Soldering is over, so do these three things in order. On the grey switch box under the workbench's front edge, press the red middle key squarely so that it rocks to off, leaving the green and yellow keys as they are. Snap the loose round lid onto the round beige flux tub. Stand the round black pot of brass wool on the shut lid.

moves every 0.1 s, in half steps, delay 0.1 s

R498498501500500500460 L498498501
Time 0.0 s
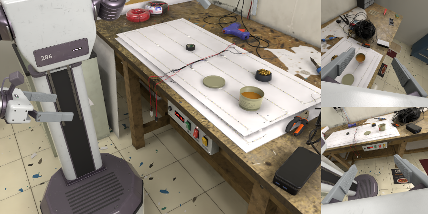C537 R432620411571546553561497421104e325611386 L544576486562559449435503424104e496542582

R505506506500500500460 L505506506501498502500
R518516511500500500460 L517520513502494507500
R538536521500500500460 L535540524502490515500
R556552531501500498460 L552560536504484522500e513510498
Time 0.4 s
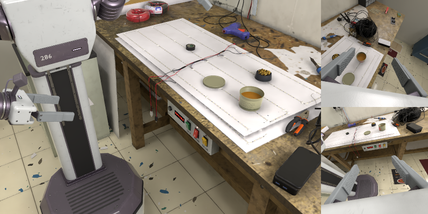C537 R435624413571546553561497421082e329613385 L547580488561563452438500422104e498544582

R570566539502500499460 L560580546505480524500e512508495
R578572541502502499460 L558592552507476525500
R579576544502502501460 L549600554506474523500
R579576544500502500460 L540606555507472521500
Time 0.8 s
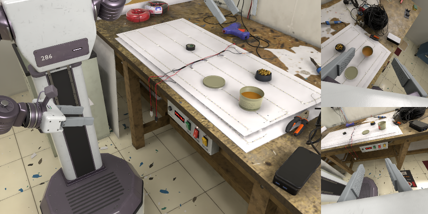C537 R450638420571545554561498421046e342625386 L559598498555575463451494413104e502548581

R579574544501502498460 L528608554508472517500
R577574545501504498462 L518610553508472515500
R576576547 L507612554509472513500
R576574547500504500500 L498610551507472512500
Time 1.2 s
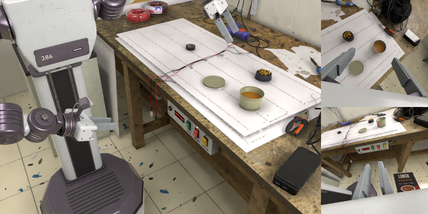C537 R464651428572544553560499420015e353635389 L564617507552582476466494406104e506552580

R576574547500504500500 L489610551507472512500
R578576547500504500500 L481612551505472512500
R576574547500504500500 L476610547505472510500
R575574549500504500500 L472610546506472508500
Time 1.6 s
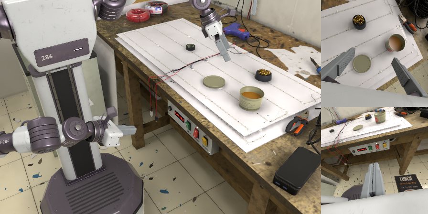C537 R482668439573544552559499419000e370647399 L562643518548587490488495401104e511558578

R575574549499504502500 L472608540507472504500
R577576549499504502500 L474602534506474502500
R577574549499506502500 L476584524504480499500
R575574549 L482558518502484499500
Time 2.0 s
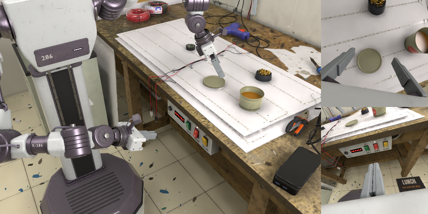C537 R496681447573545552557500418000e380651406 L558661524547588501504499400104e517563574

R578572547500506500500 L487532509
R578570547500506500500 L494512505
R576566547498508499500
R572562546
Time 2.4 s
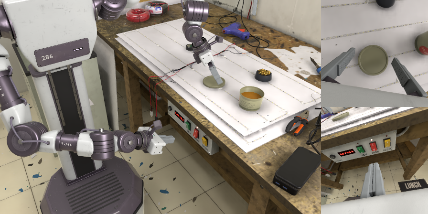C537 R512695457574545550555501416000e395654418 L556668526547588504509500400104e521567571

R560552536498506501500e572482546
R543534523e557478527
R524518511498504499500e534482512
L496496499
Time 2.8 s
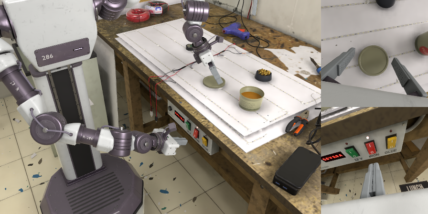C537 R523705464576546547553500415000e408652427 L556668526547588504509500400104e521567571

R500500500
hold
hold
hold
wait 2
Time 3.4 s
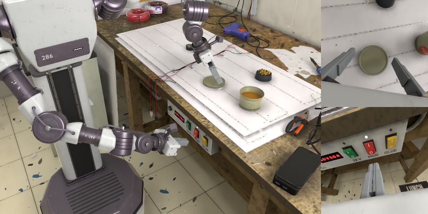C537 R524705464576545546552500414000e410651427 L556668526547588504509500400104e521567571

R496496501 L496496501
hold
R496496501 L496496499
hold
hold
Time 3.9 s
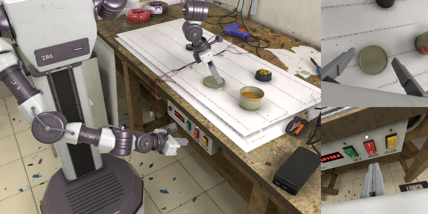C537 R524705464576545546552500414000e410651427 L556667525547588504509500400104e521567571

hold
hold
Re509486484
Re513478475
Re514474473
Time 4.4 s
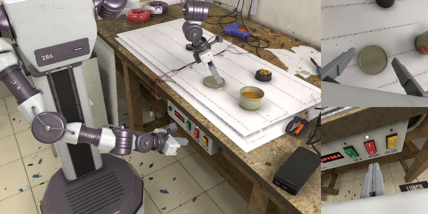C537 R524705464576545546552500415000e410651426 L556667526547588504509500400104e521567571

Re514476479
R500498500e518476482
R507496506e521482498
R517496513e527488514
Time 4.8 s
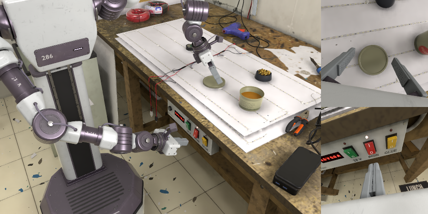C537 R524705464576545546552500414000e412646421 L556667525547588504509500400104e521567571

R526494520e532490528
R527494520
R522494517
R516498511
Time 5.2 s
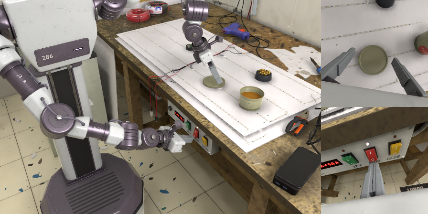C537 R530704468576545546552500415000e418643426 L556667526547588504509500400104e521567571

R510498507
R510498507
R507496506
R501496502500500500540 L498498501
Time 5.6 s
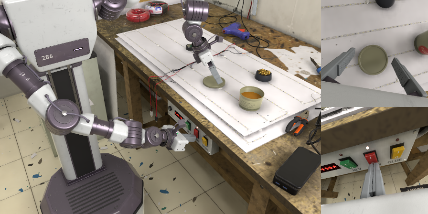C537 R532705469576545546552500415000e421643428 L556667525547588504509500400104e521567571

R485496494500500500540
R466496482500500500540
R440492464500500500540
R420484454500500500540
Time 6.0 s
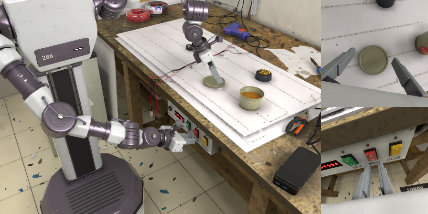C537 R528704467576546546552500414023e418643425 L556667526547588504509500400104e521567571

R409476447500500500540
R414470450501500498540
R432474462501500498532
R455480477
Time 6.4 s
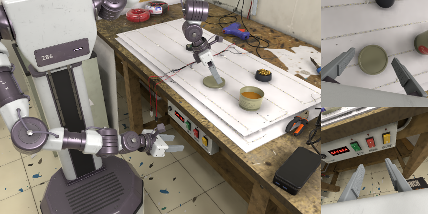C537 R511700457577546545551500414060e401645409 L556667525547588504509500400104e521567571

R476490489
hold
hold
hold
L494504500
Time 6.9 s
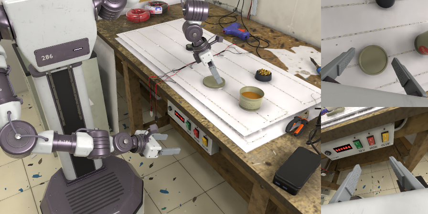C537 R507698455576545546551500414078e395644405 L556667526547588504509500400104e521567571

L492514500500498500500
L492520500
L494522498
L496520501
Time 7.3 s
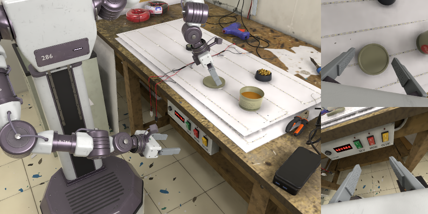C537 R507698455576545546552500414078e395644405 L555670525547588504510500401104e522568570

L496518499
L498512501
L498510501
hold
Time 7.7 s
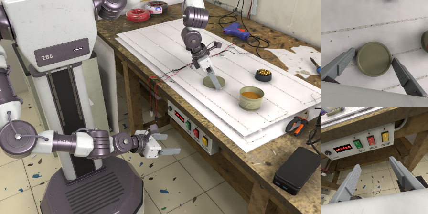C537 R507698455576545546552500414078e395644405 L555674525547588505510500401104e523570569

hold
hold
L498498499500500500479
hold
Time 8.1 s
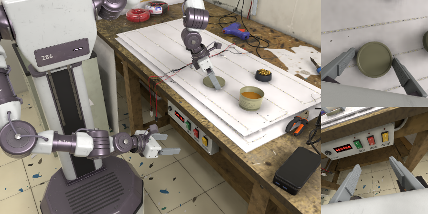C537 R507698455576545546552500414078e395644405 L555674526547588505510500401104e523570569

hold
L496498499
hold
hold
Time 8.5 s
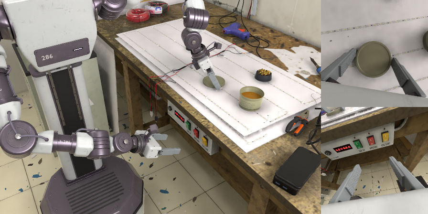C537 R507698455576545546552500414078e395644405 L555674525547588505510500401097e523571569

L498496499
L501482498500502500500
L504462495500506500500
L511436482500518500500
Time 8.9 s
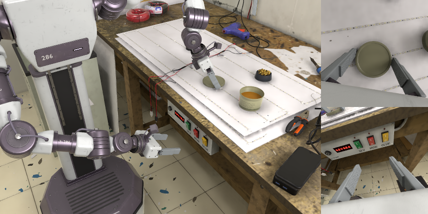C537 R507698455576545546552500414078e395644405 L555674525547588505510500400097e523570569

L520418468498530499500e469470527
L527416456498536499500e475482522
L534428445500538500500
L547452432500540500500
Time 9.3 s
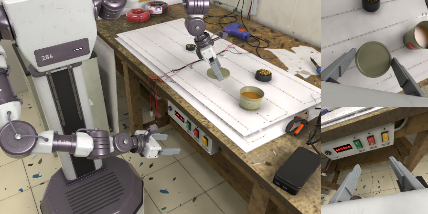C537 R507698455576545546552500414078e395644405 L559660520547588496492500400097e518565574

L554472422500540500500
L557488417499540498500
L554494420499536498500
L542496435499528498500
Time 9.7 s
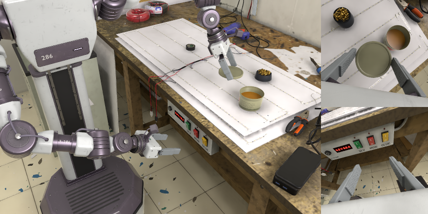C537 R507698455576545546552500414078e395644405 L571653503544588482463500407097e523570569

L527496456498520499500
L510496478
L502496492
L498498499501500498500
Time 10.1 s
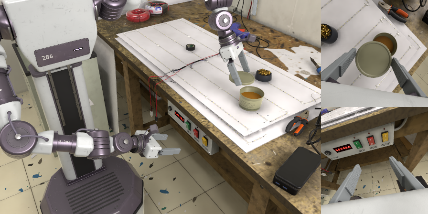C537 R507698455576545546552500414078e395644405 L576653495541588477452499412097e526573566

L498498501
hold
hold
hold
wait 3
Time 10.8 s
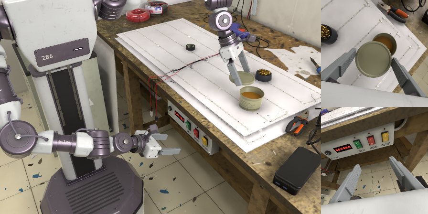C537 R507698455576545546552500414078e395644405 L576653495542588477452500412097e526574566

hold
L506500487
L514504473
L528510452
L534514441
L529520448
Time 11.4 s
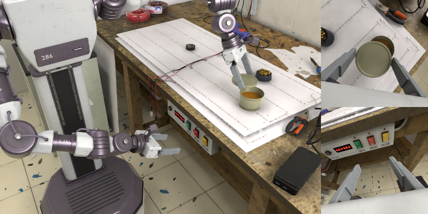C537 R507698455576545546551500414078e395644405 L580654488542588477452500412097e531581559

L518524466500500500500
L506520487
L499514498
L498510501
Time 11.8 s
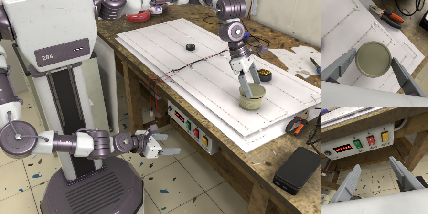C537 R507698455576545546552500414078e395644405 L584659482541588477452500412097e533586554

L498510499
L498512499
L498512499
L496512501
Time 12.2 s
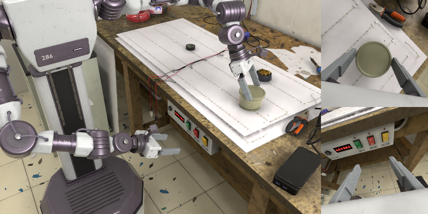C537 R507698455576545546552500414078e395644405 L584661482542588477452500412097e533586554

L496518501
hold
hold
L498510501
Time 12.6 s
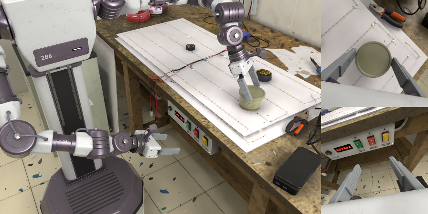C537 R507698455577545546552500414078e395644405 L584661482543587477452500412097e533586554

L498502501
L496496501
L496490501
L496490501
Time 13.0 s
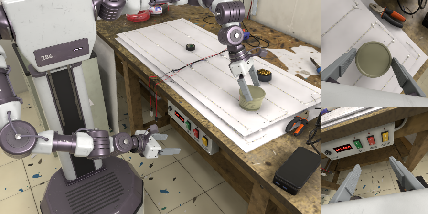C537 R507698455576545546552500414078e395644405 L584661482542588477452500412097e533586554

hold
hold
hold
hold
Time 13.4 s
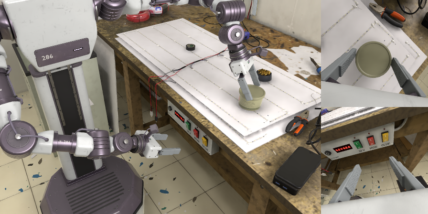C537 R507698455576545546552500414078e395644405 L584661482541588477452500412097e533586554

hold
L498500499
L498504499500500500514
L496504501
hold
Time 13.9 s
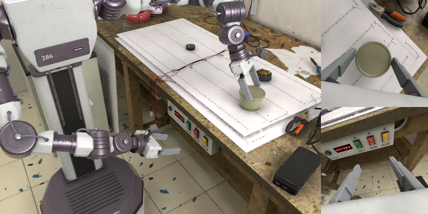C537 R507698455576545546552500414078e395644405 L584661482541588477452500412104e533586554

hold
L498498501
L498490501
L498480501
L498466499
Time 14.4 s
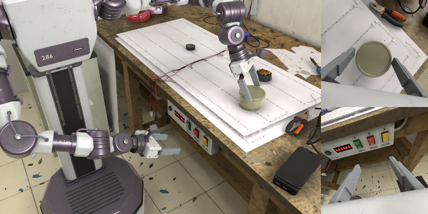C537 R507698455576545546552500414078e395644405 L584661482541588477452500412104e533586554

L499458504
L508456521501492498500
L522460546501484498500
L539472576499474498500
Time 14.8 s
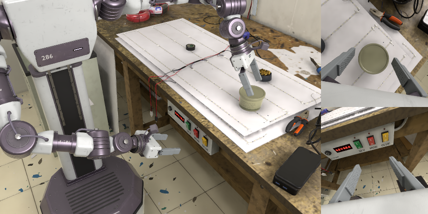C537 R507698455576545546552500414078e395644405 L585653485543588478455500411104e533584556

L549490597499468498490
L554506609501464498500
L556516610501462498500
R498498499 L555522607499462498500
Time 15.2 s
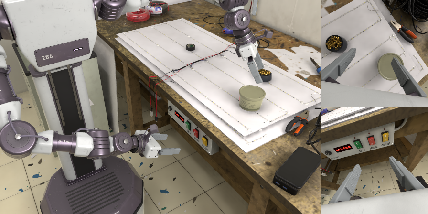C537 R507698455576545546552500414078e395644405 L594652501547587486472500404096e530579561

L553524607499462496500
L549528599501464496500
L542532591501468496500
L531530567501476498500
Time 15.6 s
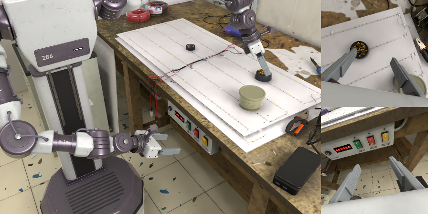C537 R507698455576545546552500414078e395644405 L605657522550587498497500400094e528576563

L520522545501484498500
L507510521501492498500
L500502508501496498500
hold
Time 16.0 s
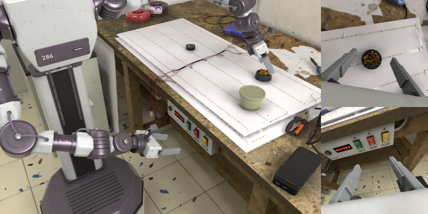C537 R507698455576545546552500414078e395644405 L610662532550586505510500400094e529577563

hold
hold
L495510503
L492522506
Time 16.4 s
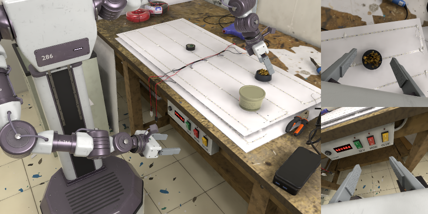C537 R507698455576545546552500414078e395644405 L610662532551586505510500401094e529577563

L491538508
L494548505
L498546501
L498532501
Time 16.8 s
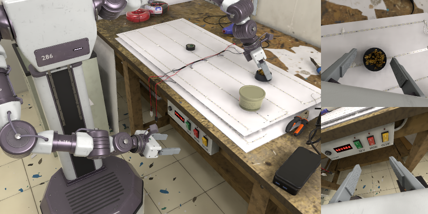C537 R507698455576545546552500414078e395644405 L610671533551586505510500401094e529579562

L498514501
hold
hold
L498496501500500500460
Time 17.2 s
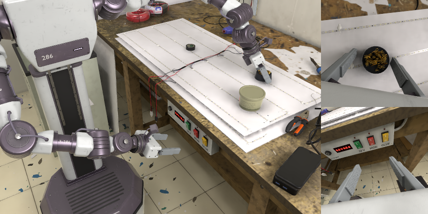C537 R507698455576545546552500414078e395644405 L610674533551586505510500401094e530581561

hold
hold
hold
hold
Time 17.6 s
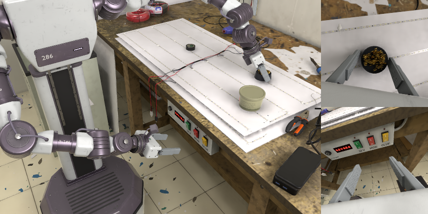C537 R507698455576545546552500414078e395644405 L610674533551586505510500401072e530581561

hold
L496494499
L495480496500502500500
L493458490500504500500
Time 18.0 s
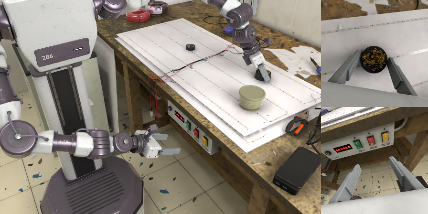C537 R507698455576545546552500414078e395644405 L610674533550586505510500401071e530581561

L484432475500514500500e489480516
L474414453498522499500e486478521
L465408434498530499500
L457416419500534500500
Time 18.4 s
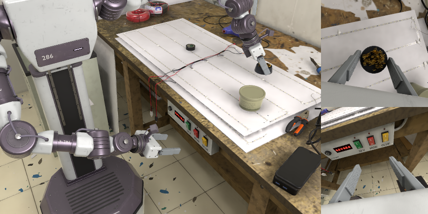C537 R507698455576545546552500414078e395644405 L606661526551586499500500400071e528577564

L450442405500536500500
L445464393500536500500
L441484385500534500500
L439496385500534500500
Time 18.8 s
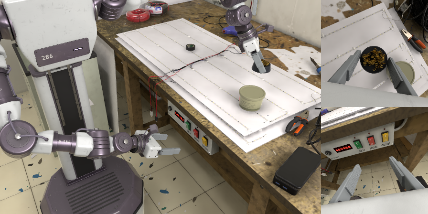C537 R507698455576545546552500414078e395644405 L597650507550586488476500403071e527575565

L442510392500532500500
L447520404498530499500
L458524428498524499500
L472520452500516500500
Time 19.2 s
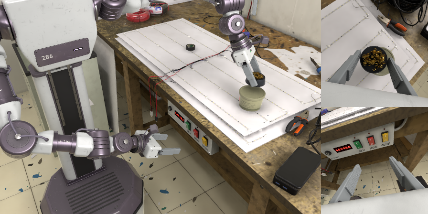C537 R507698455576545546552500414078e395644405 L586653487546586477456500410071e531581559

L486510477
hold
L496498501498500499500
hold
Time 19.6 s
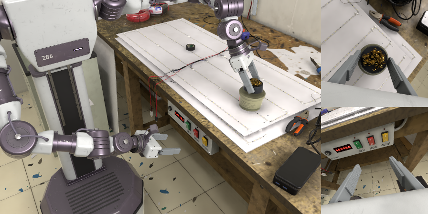C537 R507698455576545546552500414078e395644405 L584656482545586476452500412071e533584556

hold
hold
L498498499
L498504499
L498506501
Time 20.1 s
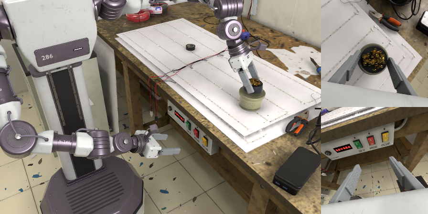C537 R507698455576545546552500414078e395644405 L584656482545586475452500413071e532584556

L498508501
L498506501
L496506501
L496506501
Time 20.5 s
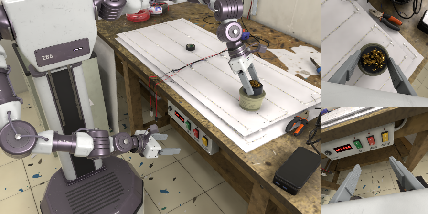C537 R507698455576545546552500414078e395644405 L584658482545586475452500412071e532584556

L496508501
L498496501
hold
hold
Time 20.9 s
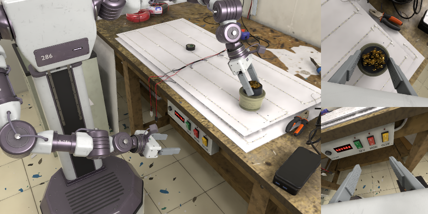C537 R507698455576545546552500414078e395644405 L584658482545586475451500413071e532584556

hold
hold
hold
L496498501500500500516
hold
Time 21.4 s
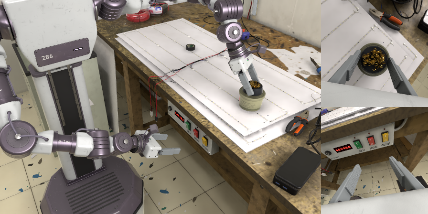C537 R507698455576545546552500414078e395644405 L584658482545586475452500412071e532584556

hold
hold
L498492501
L493478502
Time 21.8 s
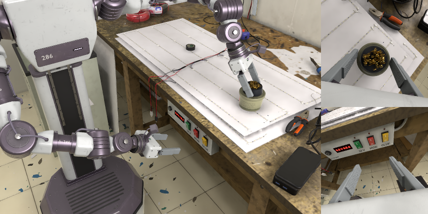C537 R507698455576545546552500414078e395644405 L584658482545586475452500412087e532584556

L486458506500500500516
L473434513
L460418522
L443412532
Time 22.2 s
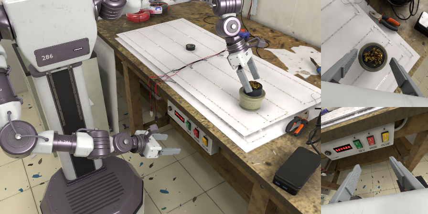C537 R507698455576545546552500414078e395644405 L582651484545586475452500412093e532582558

L433418537
L431424538e469442537
L438434536e465432534
L451452525e470436525
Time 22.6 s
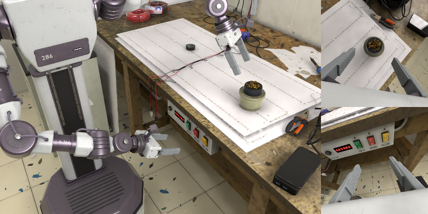C537 R507698455576545546552500414078e395644405 L569634491545586475452500412103e524569567

L466468515e477452514
L483486508e488474505
L493494502
hold
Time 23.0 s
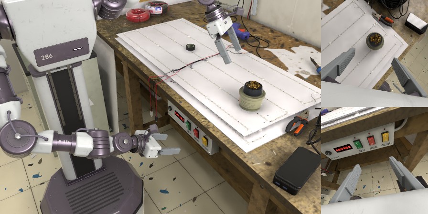C537 R507698455576545546552500414078e395644405 L563628494545586475452500412103e521562569

hold
hold
hold
hold
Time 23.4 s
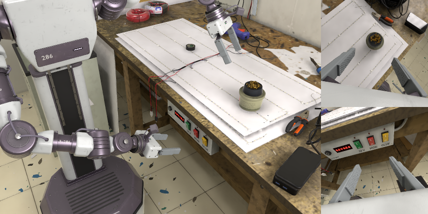C537 R507698455576545546552500414078e395644405 L563628494544586475452500413103e521562569

hold
hold
hold
hold
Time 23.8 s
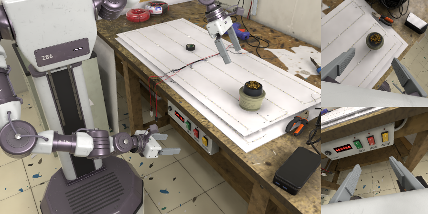C537 R507698455576545546552500414078e395644405 L563628494544586475452500413103e521562569

done
